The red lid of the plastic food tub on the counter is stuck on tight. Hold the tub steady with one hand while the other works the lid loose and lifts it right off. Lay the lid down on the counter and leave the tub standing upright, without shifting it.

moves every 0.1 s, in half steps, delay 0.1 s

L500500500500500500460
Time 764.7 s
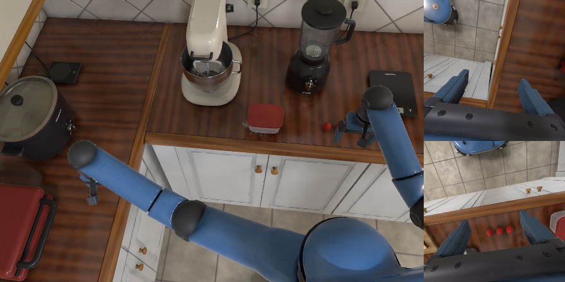C562 R598765388500600500401500512094e625731317 L407758348500600500401500513094e475715309

R495494504500506504500 L509494505504504502460
R488486510498512508500 L525486513508508506460
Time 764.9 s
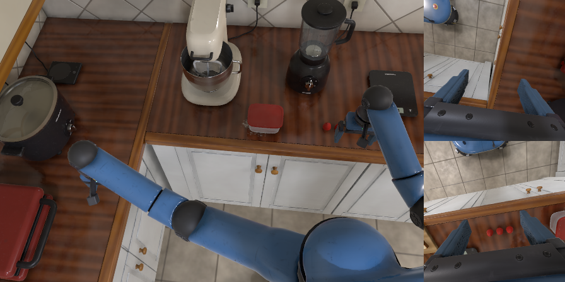C562 R598765388500600500401500513094e625731317 L407758348500600500401500513094e475715309

R482476518497520514500 L545476521512514511500
R476470524497528519500 L565466532518518514500
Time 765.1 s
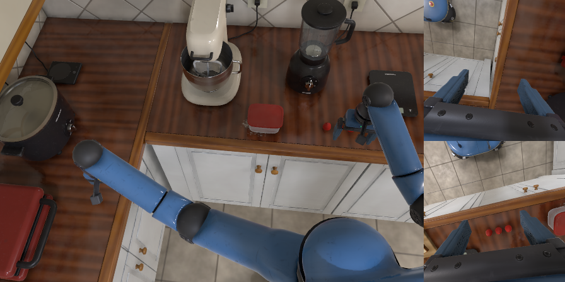C562 R596763389496600499402496519094e625730318 L410756350497600504402496517087e477718309

R475468525496530520500 L575460537521522516460
R473466526495530522500 L579458539521524516460
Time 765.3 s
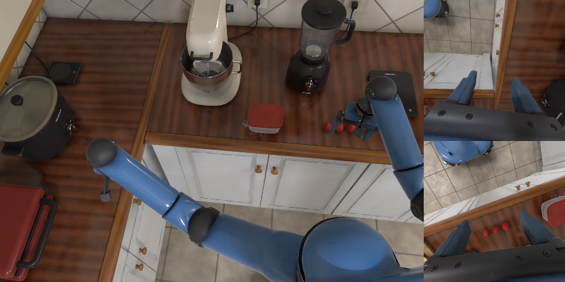C562 R593759392488599499405489530094e626728321 L418752354491599512404488524058e483725308

R471464525495530522500 L579458539521524516472
R471464525493530521500 L578458541523524517500
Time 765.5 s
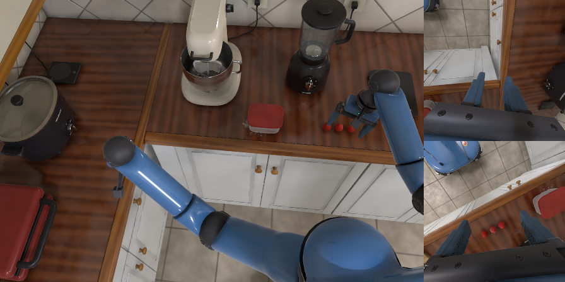C562 R590756395479598499411482541094e626725324 L427747358486597521407479531030e489731307

R471462525493530521500 L578458541524524515500
R474462525493528521500 L580458542524526515500
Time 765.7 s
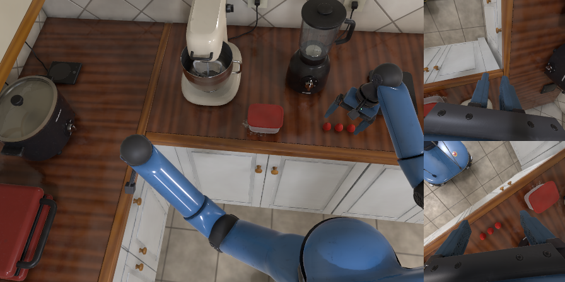C562 R586752398472596499418476552094e626722326 L435742363482593531412470537023e495736306

R474462525493528521500 L581456540523526517500
R474460525492530523500 L582456541523524517500
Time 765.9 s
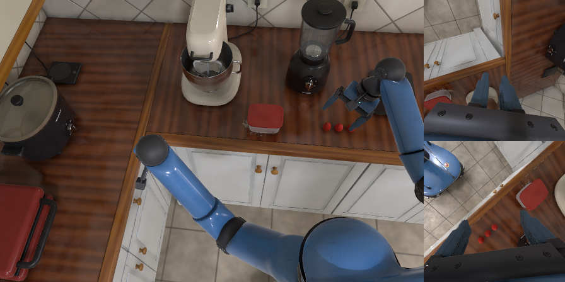C562 R583747401464593500426472561094e627720328 L444738367480589541418461543023e499739306

R476460524491530522500 L581456540523524517500
R476458524491528522500 L581454540523524517500
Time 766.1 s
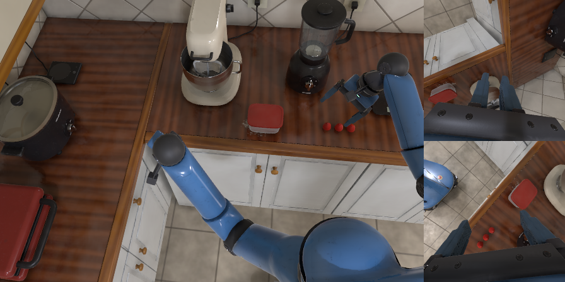C562 R580743403456590501437468571094e627718330 L453733372478583551425452546023e504742305

R476458524491528522500 L581454540523524517500
R476458524491528522500 L581456540523526517500
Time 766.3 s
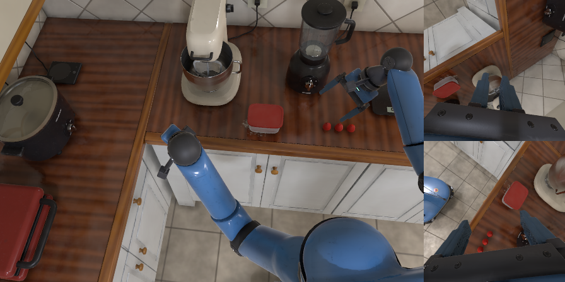C562 R578738406449586503448466578094e628715332 L462727376477577560433443548023e509744305

R476456524491526522500 L581456540523524517500
R477456522488526523500 L582454538523524517500
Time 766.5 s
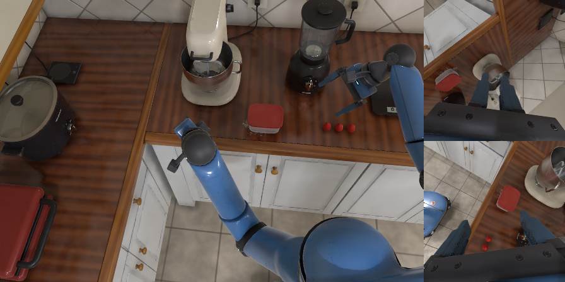C562 R575734409442581505459465585094e628714333 L471723381478570568442435549023e513746305

R479456523488526523500 L582454537523524517500
R481456524488526523500 L584454537523524517500
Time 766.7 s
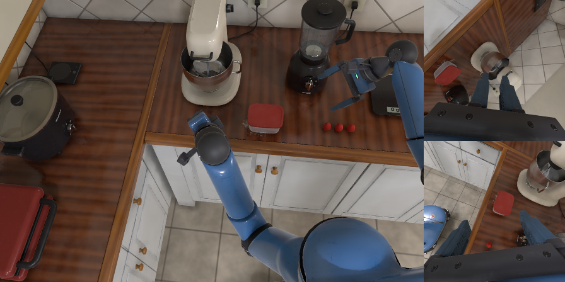C562 R572729411436576508471467590094e629712334 L480717385481562576451427548023e517747305

R479454523488526523500 L583452539523526517500
R479454523488526523500 L584454537523526517500
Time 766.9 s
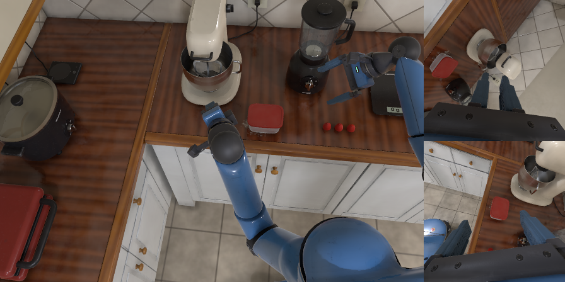C562 R570724414431571511483469594094e629711335 L490712390484554582461420545023e520748305

R482454522485526524500 L582454537523524517500
R483452523485526524500 L583454535523524517500
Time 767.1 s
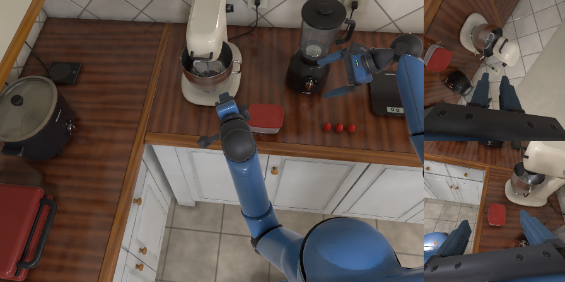C562 R568719417426566514495474596094e629710336 L499707394489546588470414541023e523748305

R484452521485524524500 L585454536525524517500
R484452521485524524500 L585452536525524517500
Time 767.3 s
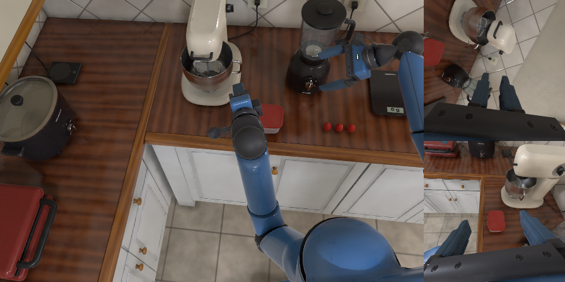C562 R566713419422560518507480598094e629708336 L509702398494538592480409536023e526749306

R486452522485524524500 L584454533523524517500
R486450522485522524500 L581456531521524516500
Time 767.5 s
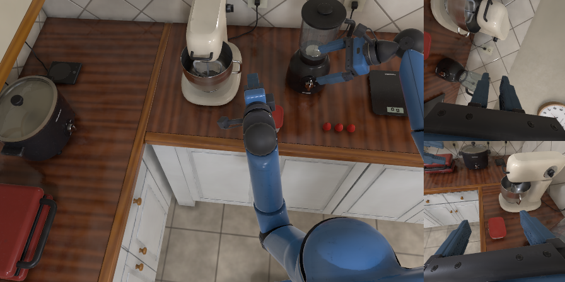C562 R564708422418553522518487598094e629708337 L518697402501529596489405529023e529749307

R488456519487520520500 L567464526518520514500
R493468514490516515500 L547474518513514509500
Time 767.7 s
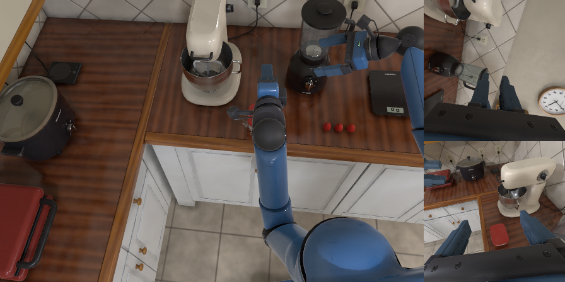C562 R563703424416548526527494596094e629707337 L527692406507522597497403522023e532748309

R494482508493508510500 L527484509509508505500
R496492503 L510494503
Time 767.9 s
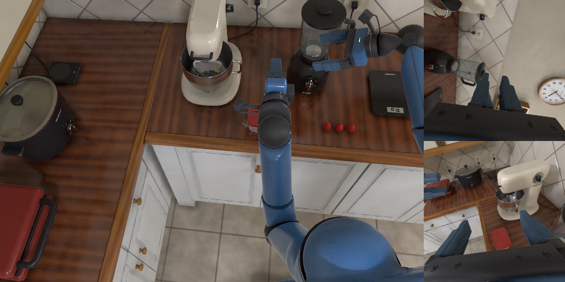C562 R562700426415544529532499595094e629706337 L531690407511518598501402518023e533748310

hold
R501498498
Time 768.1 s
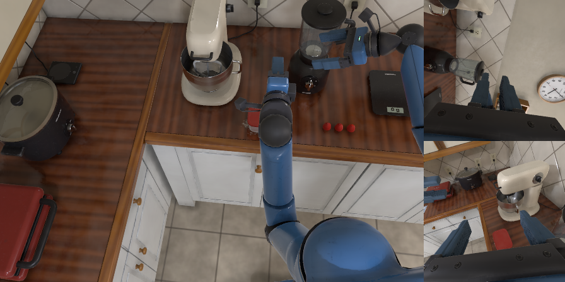C562 R562699426415544529532501595094e629705338 L532690408512517598502402517023e533748310

hold
R500502500
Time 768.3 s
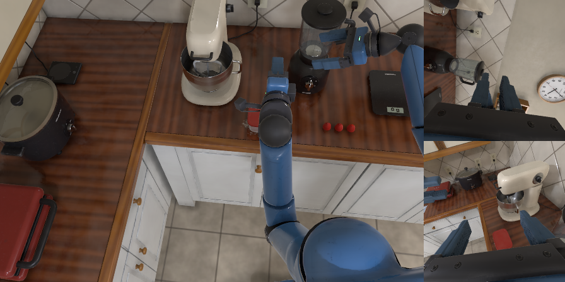C562 R562699426415544529532500595094e629706338 L532690408512517598502402517023e533748310

R500506500e501510498 L500506500e500506500
R501512498e501516498 L500514500e500514500
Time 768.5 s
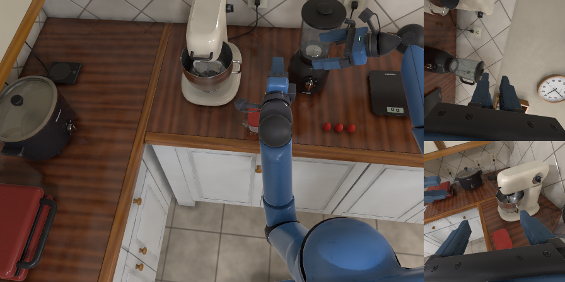C562 R562700426415544529532500595094e629706338 L532690408512517598502401517023e533748310

R500520500e500522500 L500520500e499520502
R500524500e500528500 L500524500e499526502
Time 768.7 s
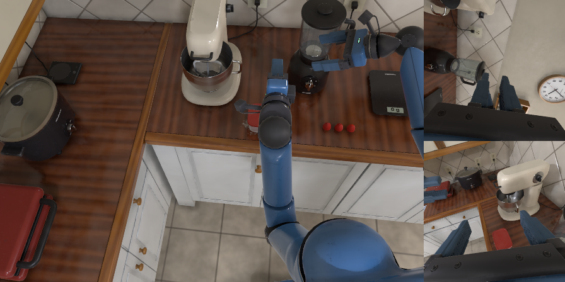C562 R562702426415544529532500595094e629707338 L532692408512517598502402517023e533749310

R500530500e500534500 L500530500e499532502
R500536500e500538500 L501536498e500536500
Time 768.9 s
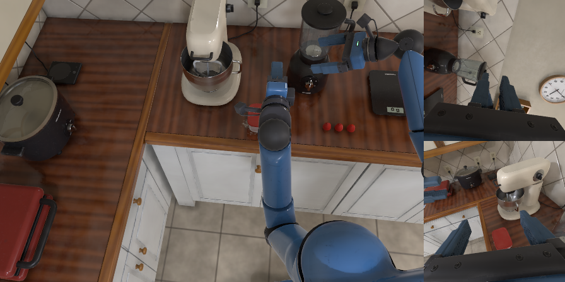C562 R562705426415544529532500595094e629710338 L532695408512517598502402517023e533752310

R500542500e501544498 L501542498e499540497
R500546500e499546497 L500546500e501544494
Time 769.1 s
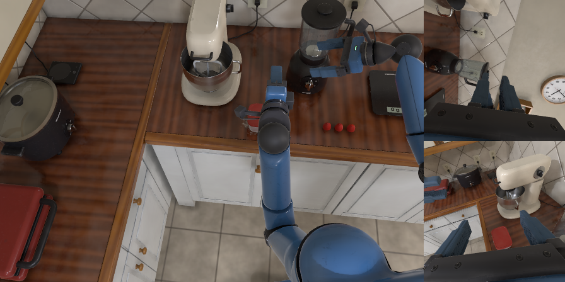C562 R562709426415544529532500595094e629714338 L532700408512517598502402517023e533757310

R501550498e500548496 L500550500e502544492
R501546498e499546497 L498546499e501542494
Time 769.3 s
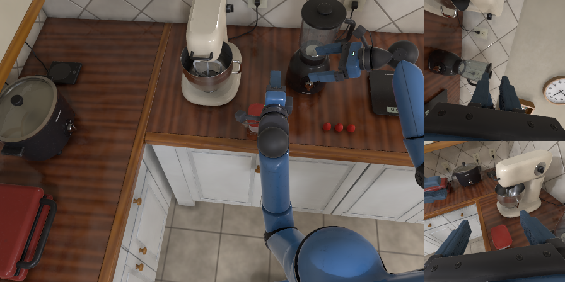C562 R562715426415544529532500595094e629719338 L532705408512517598502402517023e533761309

R500542500e501544498 L499542497e499542497
R500540500e500542500 L501538498e499542502
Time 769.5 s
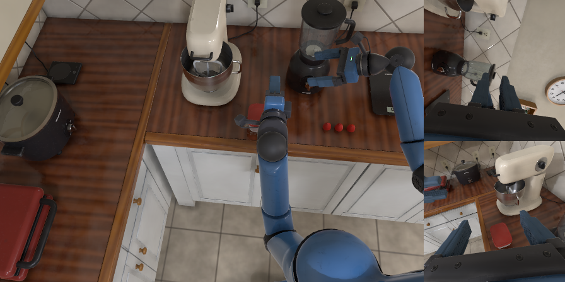C562 R562720426415544529532500595094e629724337 L532710408512517598502402517023e534766308

R500544500e500544500 L500542500e500542500
R500542500e499544497 L500542500e500542500
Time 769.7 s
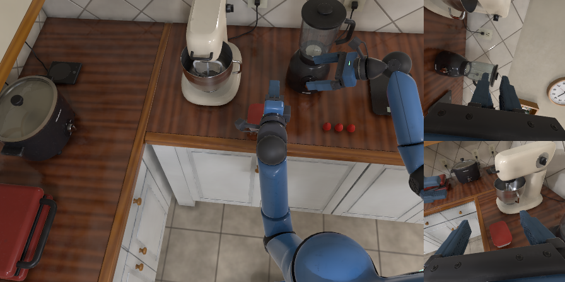C562 R562725426415544529532500595094e629729337 L532715408512517598502401517023e534771308

R500542500e499544497 L500542500e500542500
R501538498e500542500 L500538500e499540502
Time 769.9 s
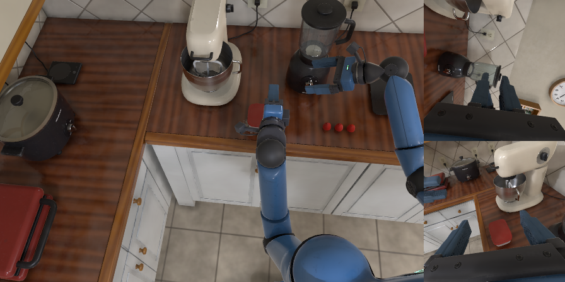C562 R562730426415544529532500595094e629734337 L532720408512517598502402517023e534776308

R501538498e500542500 L501540498e500540500
R500538500e500542500 L501538498e499540502
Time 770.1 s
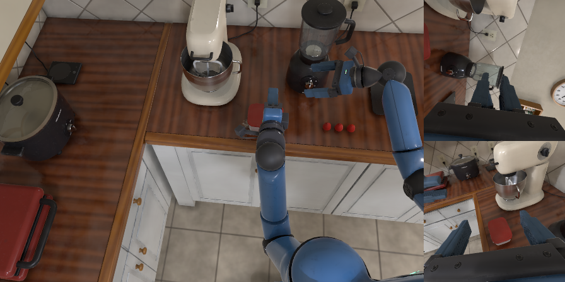C562 R562734426415544529532500595094e629738337 L532724408512517598502402517023e534781308

R500542500e498544499 L500540500e500542500
R498544499e499544497 L500544500e501542498
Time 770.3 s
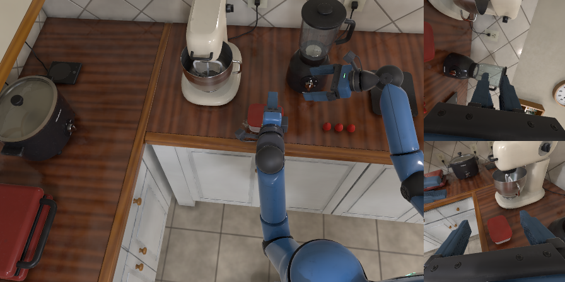C562 R562739426415544529532500595094e629743337 L532729408512517598502401517023e534785308

R498542499e499544497 L500542500e500542500
R500538500e500542500 L500538500e499540502
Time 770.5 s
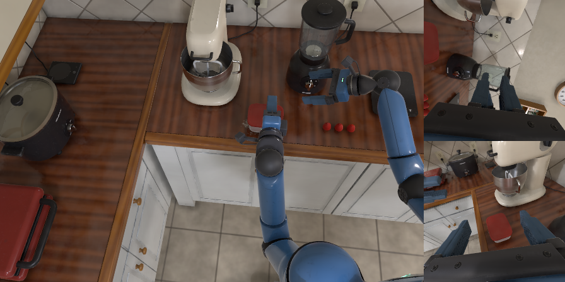C562 R562744426415544529532500595094e629748337 L532734408512517598502402517023e534790308

R501540498e501542498 L501540498e500540500
R501540498e501542498 L501540498e501540498
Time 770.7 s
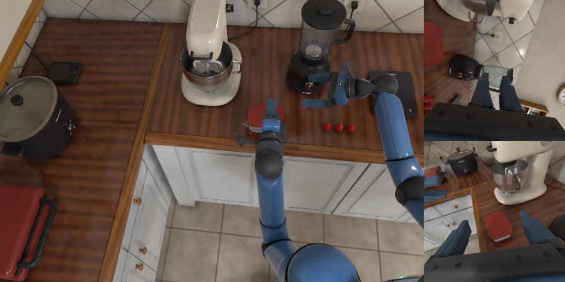C562 R562748426415544529532500595094e629752337 L532738408512517598502402517023e534795309

R500538500e500540500 L500538500e500540500
R500538500e500540500 L500538500e499540502
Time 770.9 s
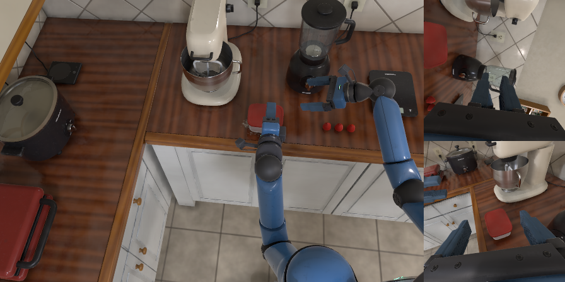C562 R562753426415544529532500595094e629757337 L532743408512517598502402517023e534799308

R500542500e501544498 L498542499e500542500
R500540500e500544500 L498540499e499542502
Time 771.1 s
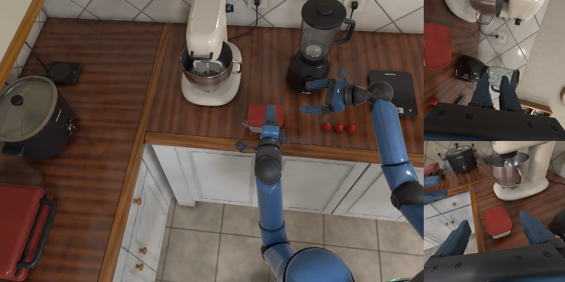C562 R562757426415544529532500595094e629761337 L532747408512517598502402517023e534804308

R500540500e500544500 L501540498e499542502
R500542500e501544498 L501542498e500542500
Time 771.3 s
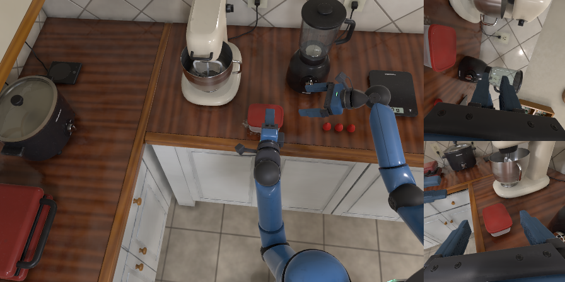C562 R562762426415544529532500595094e629766337 L532752408512517598502402517023e533808309

R501544498e501546498 L500544500e501542498
R501542498e501544498 L500542500e500542500
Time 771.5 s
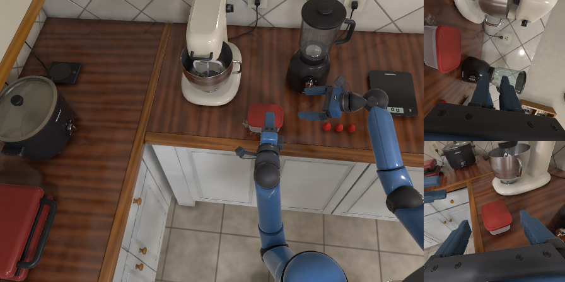C562 R562767426415544529532500595094e629771337 L532757408512517598502402517023e534813309

R500540500e500542500 L500540500e500542500
R500540500e500542500 L500540500e500540500
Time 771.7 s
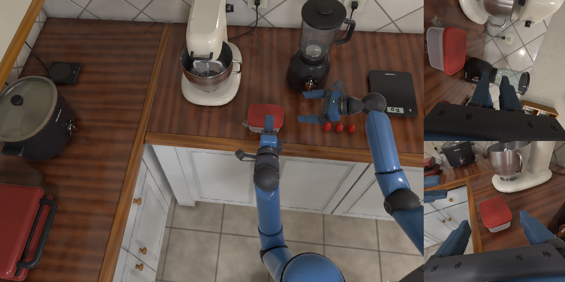C562 R562772426415544529532500595094e629776337 L532762408512517598502402517023e534818308

R500538500e500542500 L500538500e500540500
R500540500e500542500 L501540498e500540500
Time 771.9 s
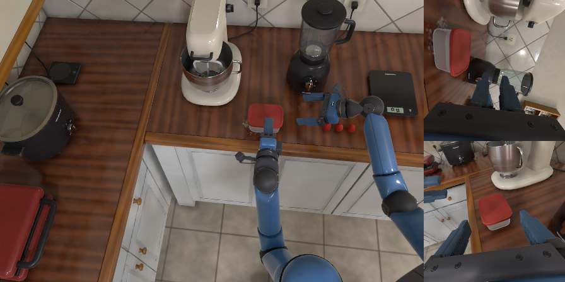C562 R562776426415544529532500595094e629780337 L532766408512517598502402517023e534823309

R500540500e500542500 L501540498e500542500
R500542500e501544498 L500544500e501542498
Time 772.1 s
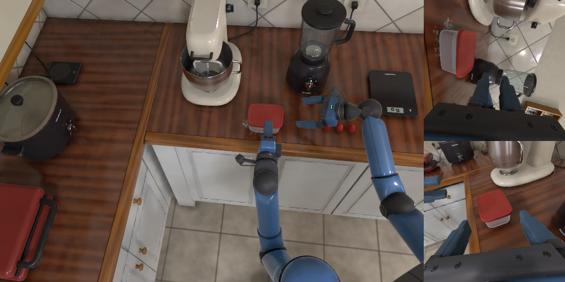C562 R562781426415544529532500595094e629785337 L532771408512517598502402517023e534827309

R500540500e501544498 L500540500e500540500
R500540500e501544498 L500540500e500540500
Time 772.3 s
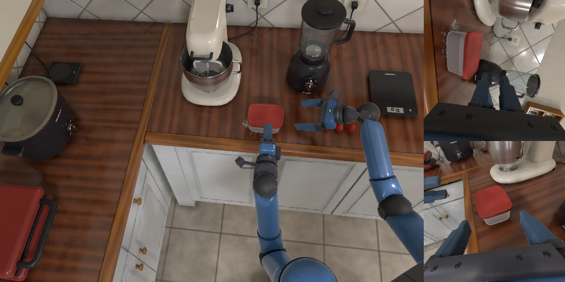C562 R562785426415544529532500595094e629790337 L532776408512517598502402517023e534832308

R501540498e500544500 L501540498e500540500
R501538498e500542500 L501538498e499540502
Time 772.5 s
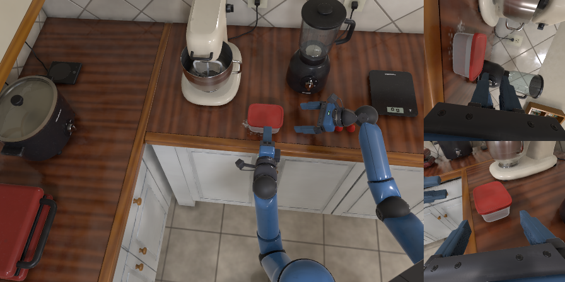C562 R562790426415544529532500595094e629794337 L532780408512517598502402517023e534836309

R500536500e500540500 L500534500e499538506
R500530500e499536502 L500530500e497536510
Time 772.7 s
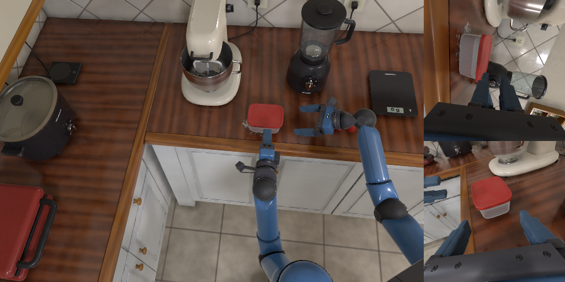C562 R562794426415544529532500595094e629799337 L532784408512517598502402517023e534841309

R500522500e499530502 L500524500e498528508
R500514500e500520500 L500516500e499518502
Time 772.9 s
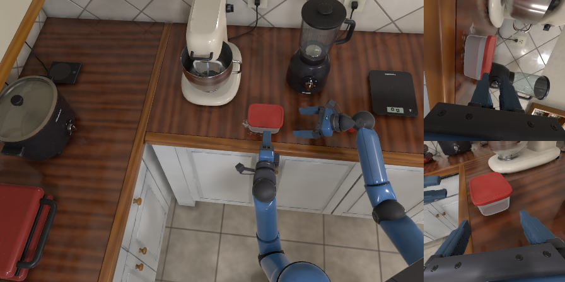C562 R562798426415544529532500595094e629803338 L532788408512517598502402517023e533845310

R500508500 L499510497e499510497
hold
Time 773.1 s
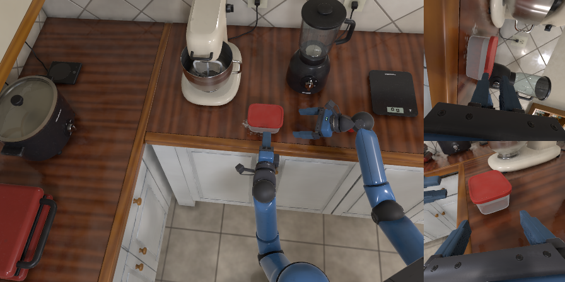C562 R562799426415544529532500595094e629805338 L532789408512517598502401517023e533847310

hold
hold
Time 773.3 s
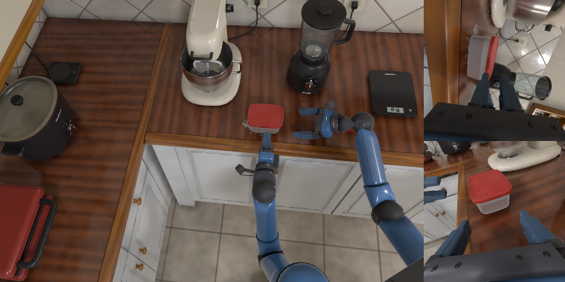C562 R562799426415544529532500595094e629805338 L532789407512517598502401517023e533848310

R500502500
hold
R496502500 L501502503
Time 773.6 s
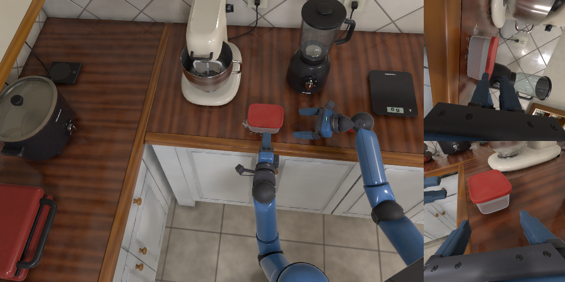C562 R562799426415544529532500595094e629805338 L532789407512517598502402517023e533848310

R479512505500502500500 L502514517
R460522511 L504526531
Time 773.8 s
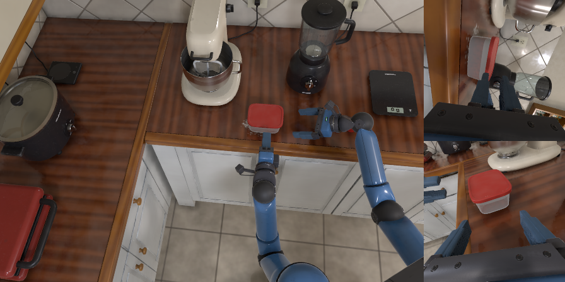C562 R562799426415544529532500595094e629805338 L532790408512517598502402517023e533848310

R452526513 L505528534500502500500
R458524512 L505524530
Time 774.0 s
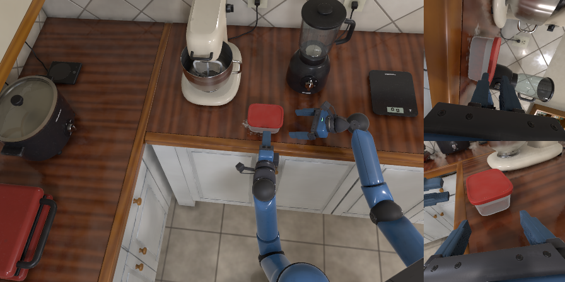C562 R557802427415544529533500595094e627804338 L532792411512517598502402517023e534848310

R477514506 L504514518
hold
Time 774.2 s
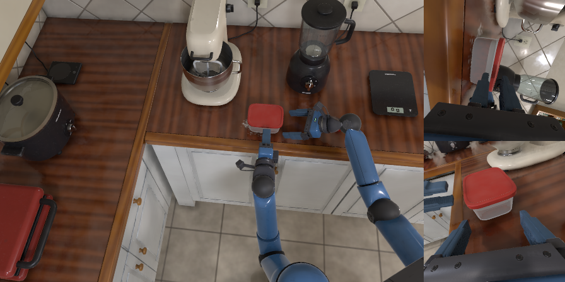C562 R552805429415544529532500595094e624802338 L533795415513518598502402517023e534848309

hold
hold
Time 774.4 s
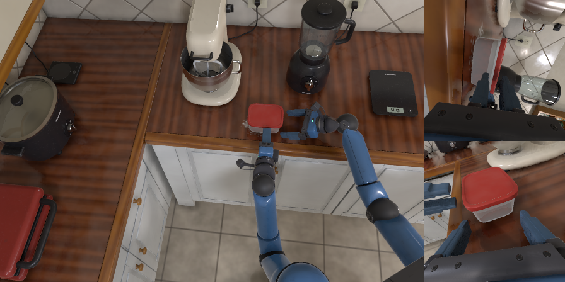C562 R551805429415544529533500595094e624802338 L533796416512517598502402517023e534848309

R486504504 L499500506
R472508510 L500502513
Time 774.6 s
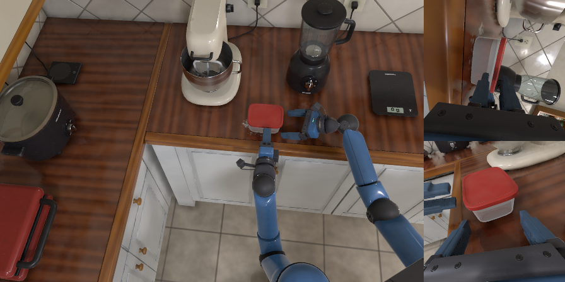C562 R552805429415544529533500595094e624802338 L533796415512517598502402517023e534848309

R469506511 L501502516
R472502510 L502502517
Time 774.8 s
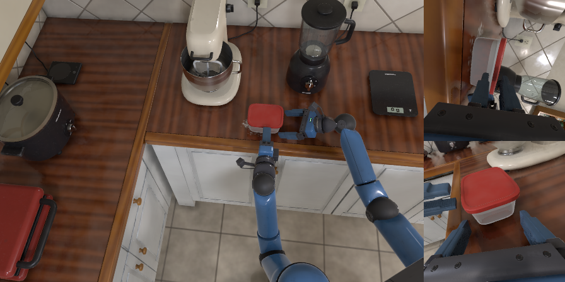C562 R549806430415544529533500595094e622799339 L533796417512517598502402517023e534848310

R473500508 L503500515
R477500506500500500460 L502500513
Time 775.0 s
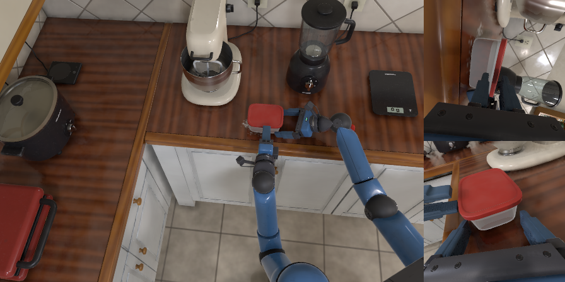C562 R545806431415544529533500595094e621796340 L533796419512518598502402517023e534847311

R486500504500500500460 L502500510
R496500503500502500460 L502500510
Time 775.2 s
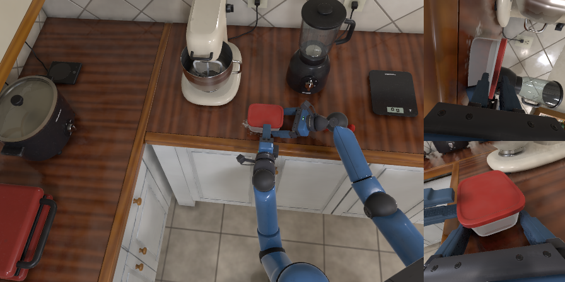C562 R543806432415544529532500595094e619792340 L533796421512517598502402517023e534847312

R500498500
R500498500500500500460
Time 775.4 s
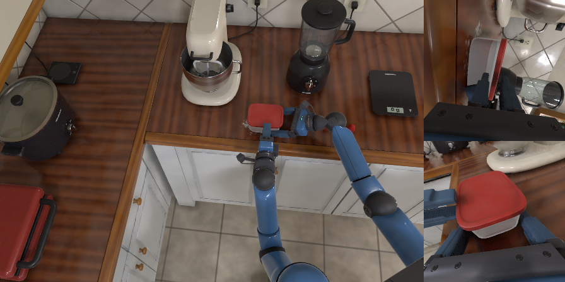C562 R542807432415544529533500594092e619792340 L533796422512517598502402517023e534847313

R501498498500500500490
R501498498502500501490 L498500499500500500477
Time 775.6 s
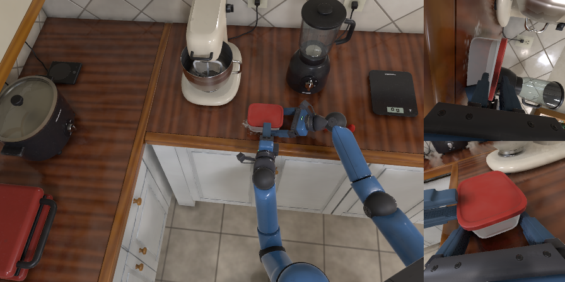C562 R542807432415544529533500594092e619792340 L534796422512517598502402517023e535847313

R500498500502500501490
L501498498
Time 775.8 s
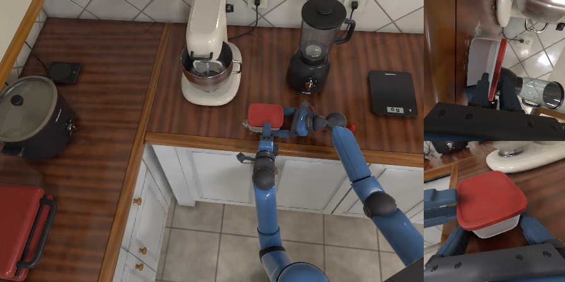C562 R542807432415544530533500594092e619792340 L533797422512517598502402517023e534847313

hold
hold
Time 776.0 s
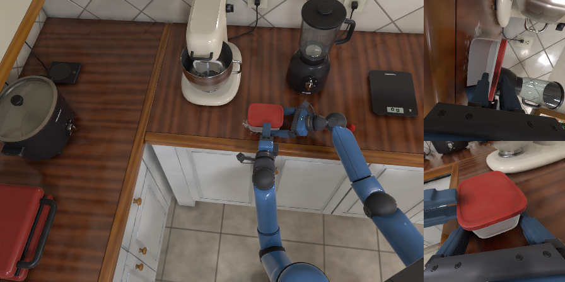C562 R542807432415544530533500594092e619792340 L533796422512517598502402517022e534847313

hold
hold
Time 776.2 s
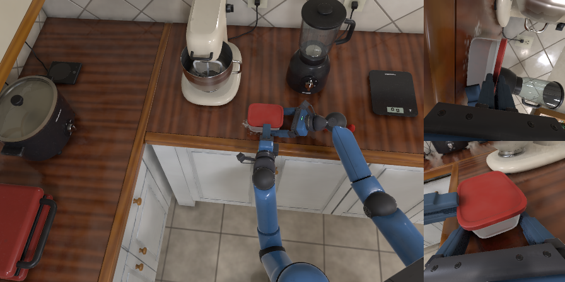C562 R542807432415544530533500594092e619792340 L533796422512517598502402517009e534847313

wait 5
R501498498
hold
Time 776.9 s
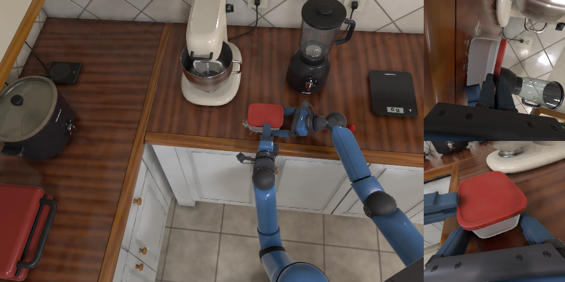C562 R542807432415544530533500594092e619792340 L533796422512517598502401517009e534847313

hold
R501500503 L500496496
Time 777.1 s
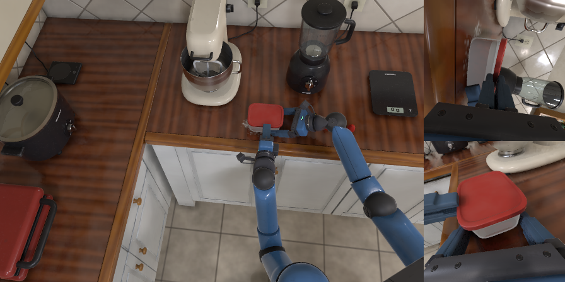C562 R542807432415544530533500594092e619792340 L533796422513517598502401517009e534847313

R501504507 L500492491
R503504508 L500490491
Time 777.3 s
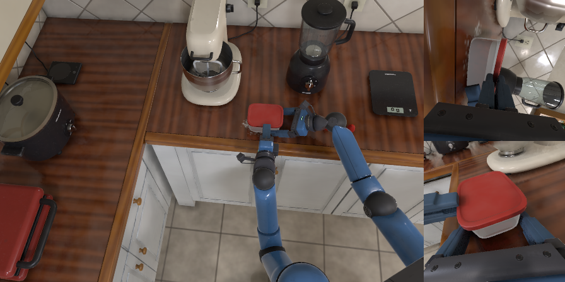C562 R542807432415543529532500595092e619792340 L533796422512517598502402517009e535847313

L500486491
R505504507501504498500 L500484491
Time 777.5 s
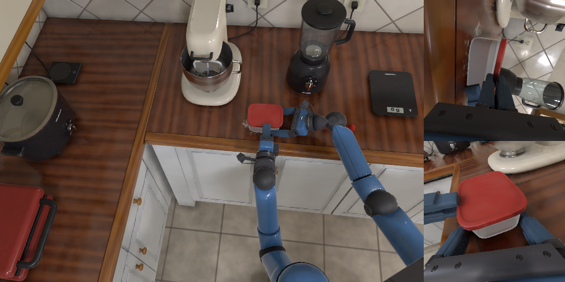C562 R542806432414543528531501595092e619790341 L533796422512518598502402518009e535847313

L500482491
R505506507 L500480491
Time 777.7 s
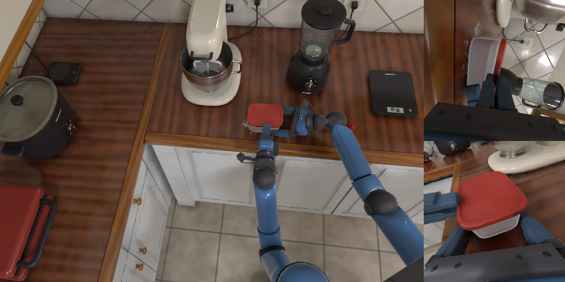C562 R542806432414543528531501595092e619790341 L533796422512518598502402518009e534846314

L497486492
L499490493
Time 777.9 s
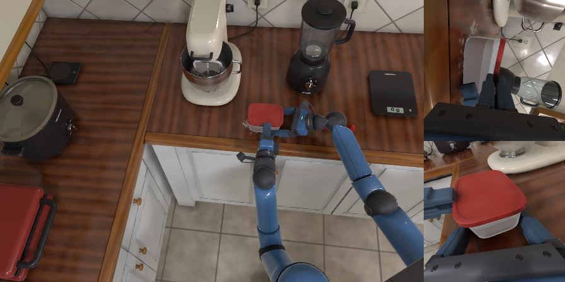C562 R542806432414543528531500595092e619790341 L533794421512517598502402517009e534846314

R502504505 L498488495
R502500501 L499480497
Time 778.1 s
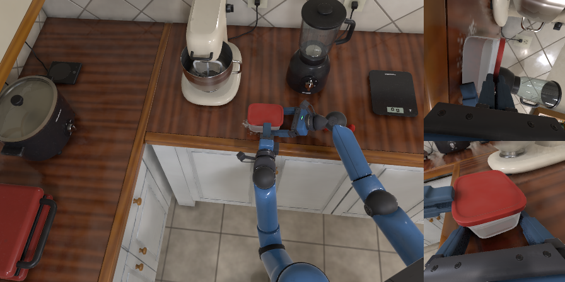C562 R542806432414543528531500595092e619790341 L533793421512518598502402518009e534845315

R502498496 L500472500
L500466500
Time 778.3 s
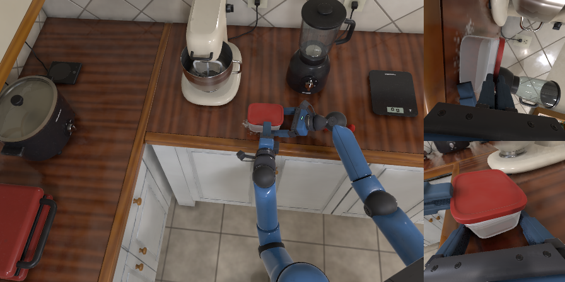C562 R542806432415544529532500595092e619791341 L533791422513518598502402518009e534845316

L501468498
L501480498
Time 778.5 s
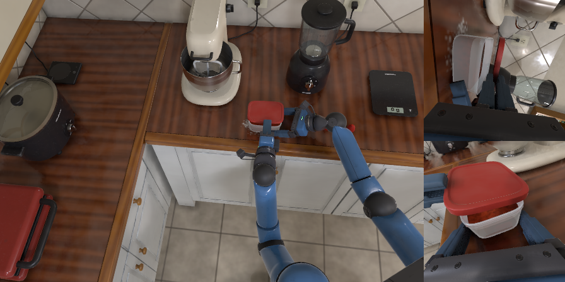C562 R542806432415544530533500594092e619792340 L533787422512517598502402517008e533843319

hold
hold
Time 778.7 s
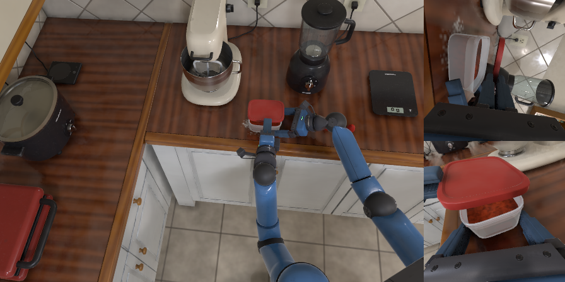C562 R542806432415544530533500594092e619792340 L533786422512517598502402517008e533842320

hold
L478500500
L454500501
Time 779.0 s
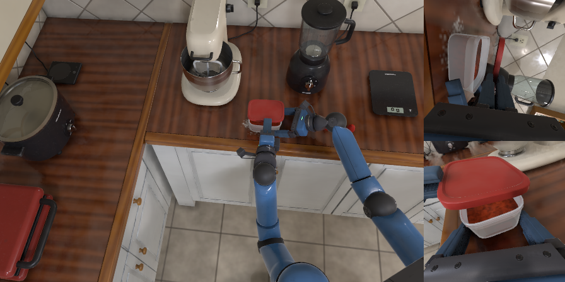C562 R542806432415544530533500594092e619792340 L533786422512517598502402517008e533842321

L429500501497500501500
L413498502
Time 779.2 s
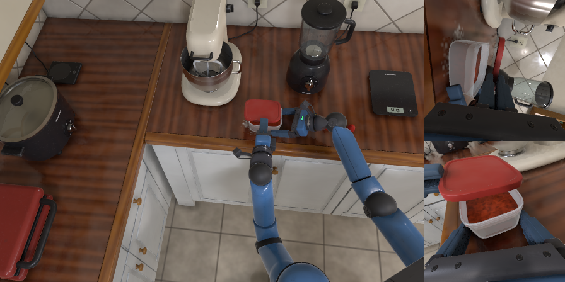C562 R542806432415544530533500594092e619792340 L529786422512518598502402517008e531842320

L406498503
L406500503497500501500
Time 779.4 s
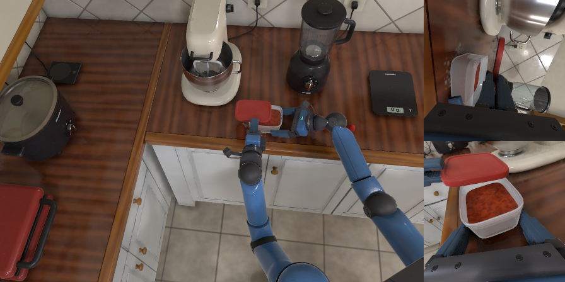C562 R542806432415544529533500594092e619792340 L519786422512519597502402519008e525840321

L409500502
L411506501497498501500
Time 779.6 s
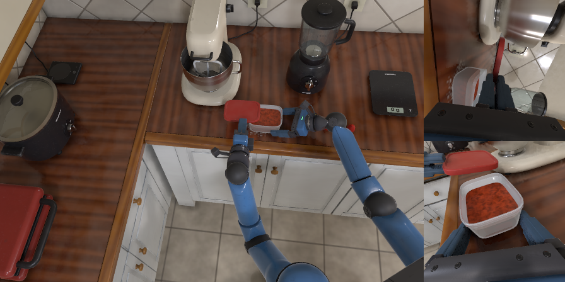C562 R542806432415544529533500594092e619792340 L508786423513520597503402519008e520839322

L432520500495498502500
L457536500491500500500
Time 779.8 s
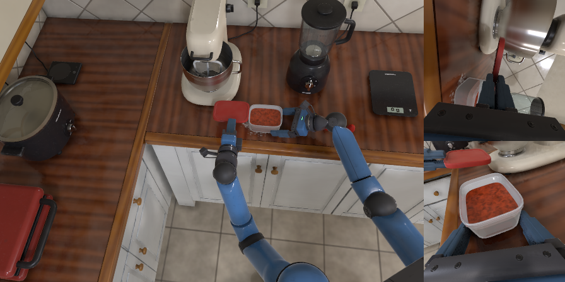C562 R542806432415544529533500594092e619792340 L498787423512521597503402520008e515837322

L479546500490500502500
L494552499490498502500
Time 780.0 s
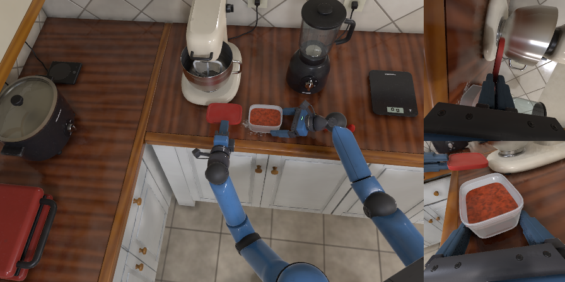C562 R542806432415544530533500594092e619792340 L493791423512524596503403524008e513837321

L501546498490498502500
L501536498493500501500
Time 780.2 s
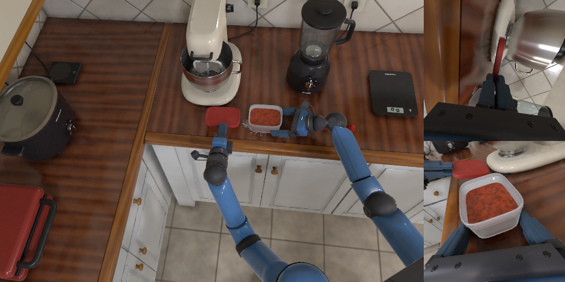C562 R542806432415544529533500594092e619792340 L492797423512528595503404527008e513838319

L500528500
L500522500
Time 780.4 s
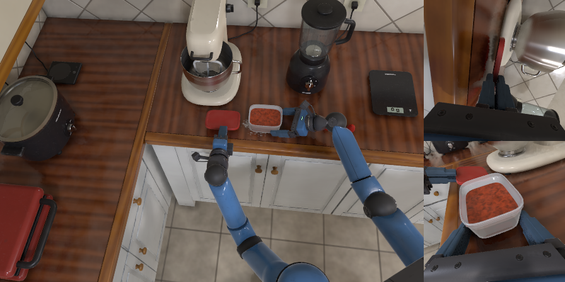C562 R542806432415544530533500594092e619792340 L492801423511530595504405530008e514839318

L501518498
R500498500500500500514 L500520500497500501514
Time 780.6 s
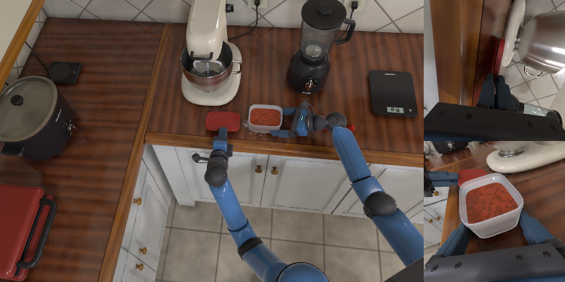C562 R542806432415544530533500594092e619792340 L492803423512530595504405530009e515840317

L500514500496500500507
L501508503
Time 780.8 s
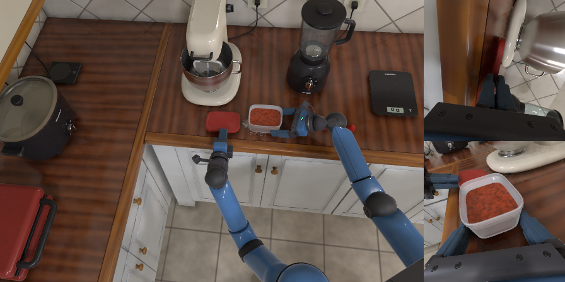C562 R542806432415544530533500594092e619792340 L492805423511530595504404529009e515841316

R500498500
hold
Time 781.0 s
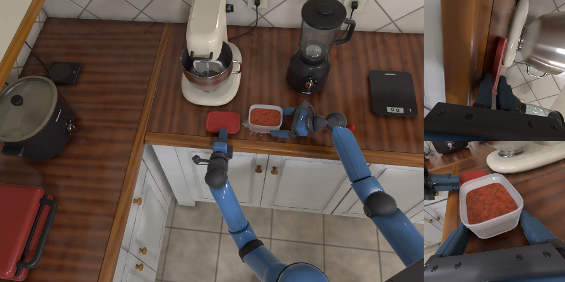C562 R542806432415544530533500594094e619792340 L492806423511530595504405530020e516841316

hold
hold
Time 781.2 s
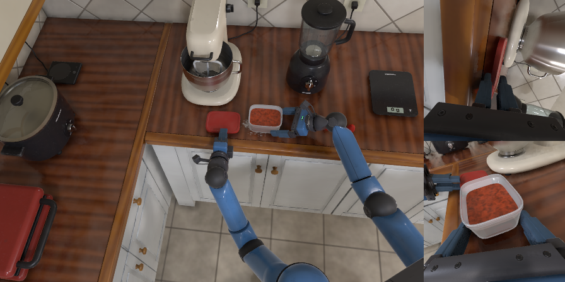C562 R542806432415544530533500594094e619792340 L493806423512531594504405531016e516841316

hold
hold
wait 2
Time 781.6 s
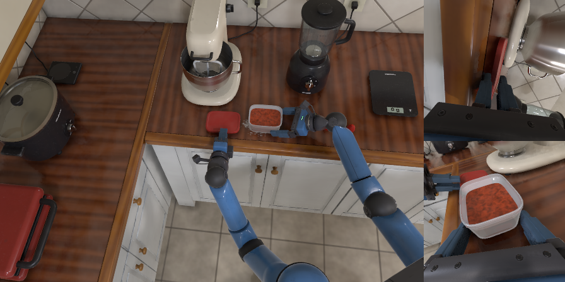C562 R542806432415544530533500594094e619792340 L493806423512531594504405531016e515841316

hold
R498500499 L499498497
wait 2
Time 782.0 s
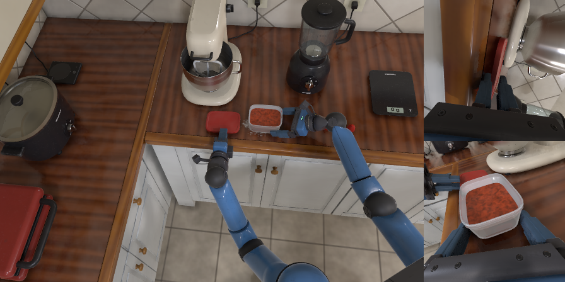C562 R542806432415544530533500594094e619792340 L492806423511531594504405531016e515841316

hold
R516500495 L499500493
R531498489 L499498488
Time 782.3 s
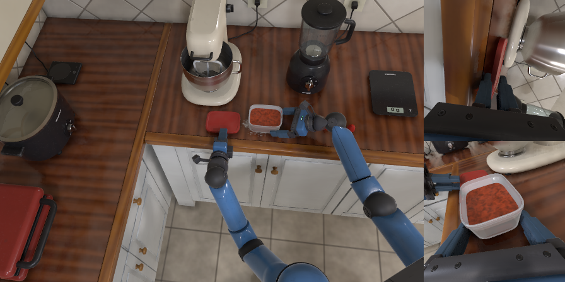C562 R542806432415544530533500594094e619792340 L492806423511531594504405531016e515841316

R539498486 L499496484
R541494486 L499494481
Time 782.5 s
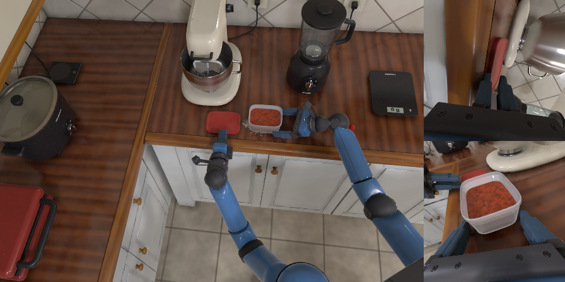C562 R545806431415544530533500594094e621796339 L492806422512531594504405531016e515841315

R544484485 L496484473
R546472481 L494470463
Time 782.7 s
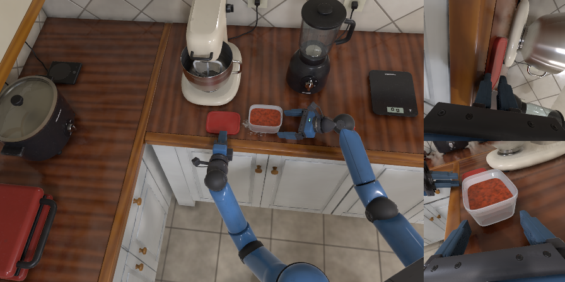C562 R550806429415544530533500594094e623801338 L492805419511531594504405531016e515842314

R551462480 L494456452
R553456480 L495448445
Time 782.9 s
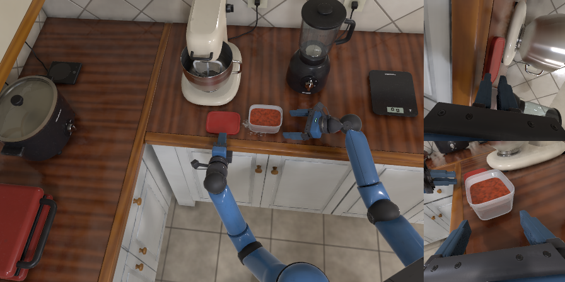C562 R555803428415544530533500594094e626804338 L491802415511531594504405531016e514842314

R544460485 L496454452
R529472488 L495466466
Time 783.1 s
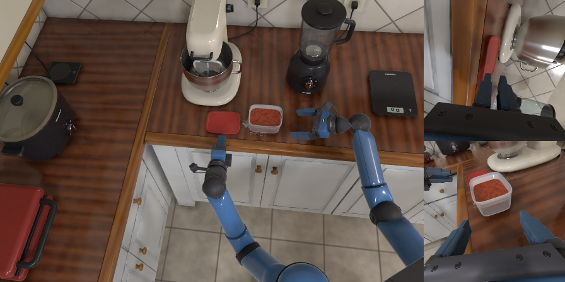C562 R561798425415544530533500594094e629806337 L491797409511531594504405531016e512841313

R514486496 L496482482
hold
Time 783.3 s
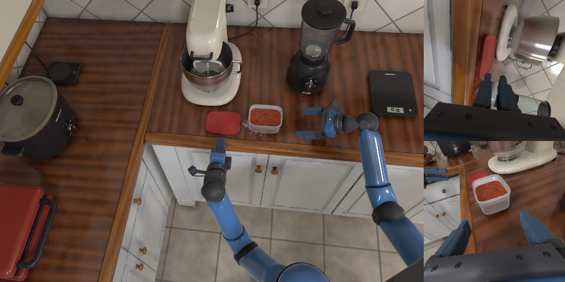C562 R565795424415544530533500594094e630806338 L490793405511531594504405531016e510840314

R500498500
hold
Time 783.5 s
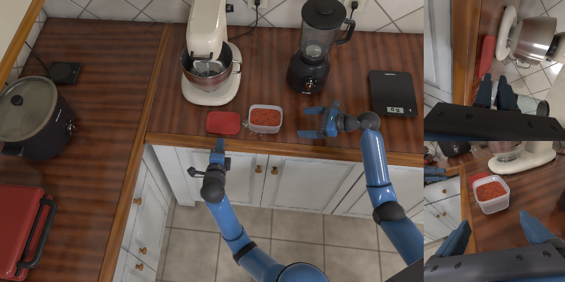C562 R565794424415544530533500594094e630806338 L490792405511531594504405531016e510840314

hold
hold
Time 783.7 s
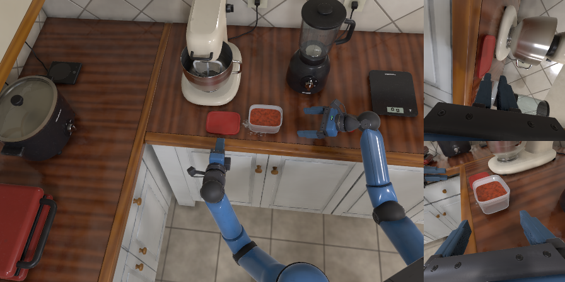C562 R565794424415544530533500594094e631806338 L490792405511531594504405531016e510840314

hold
hold
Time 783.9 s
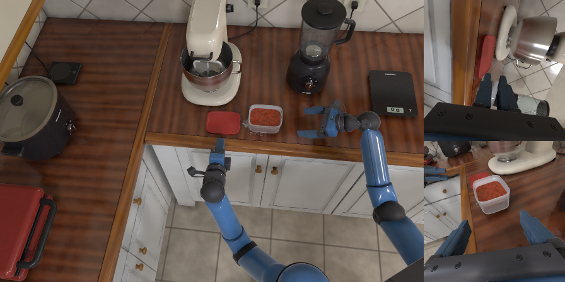C562 R565794424415544530533500594094e631806338 L490792405511531594504405531016e510840314

hold
hold
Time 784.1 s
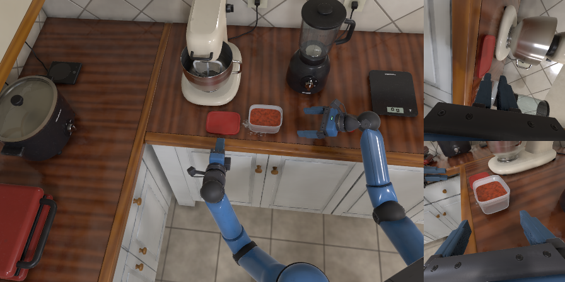C562 R565794424415544530533500594094e631806338 L490792405511531594504405531016e510840314

hold
hold
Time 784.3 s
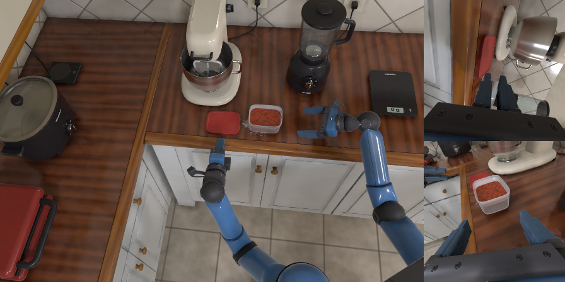C562 R565794424415544530533500594094e631806338 L490792405511531594504405531016e510840314

done
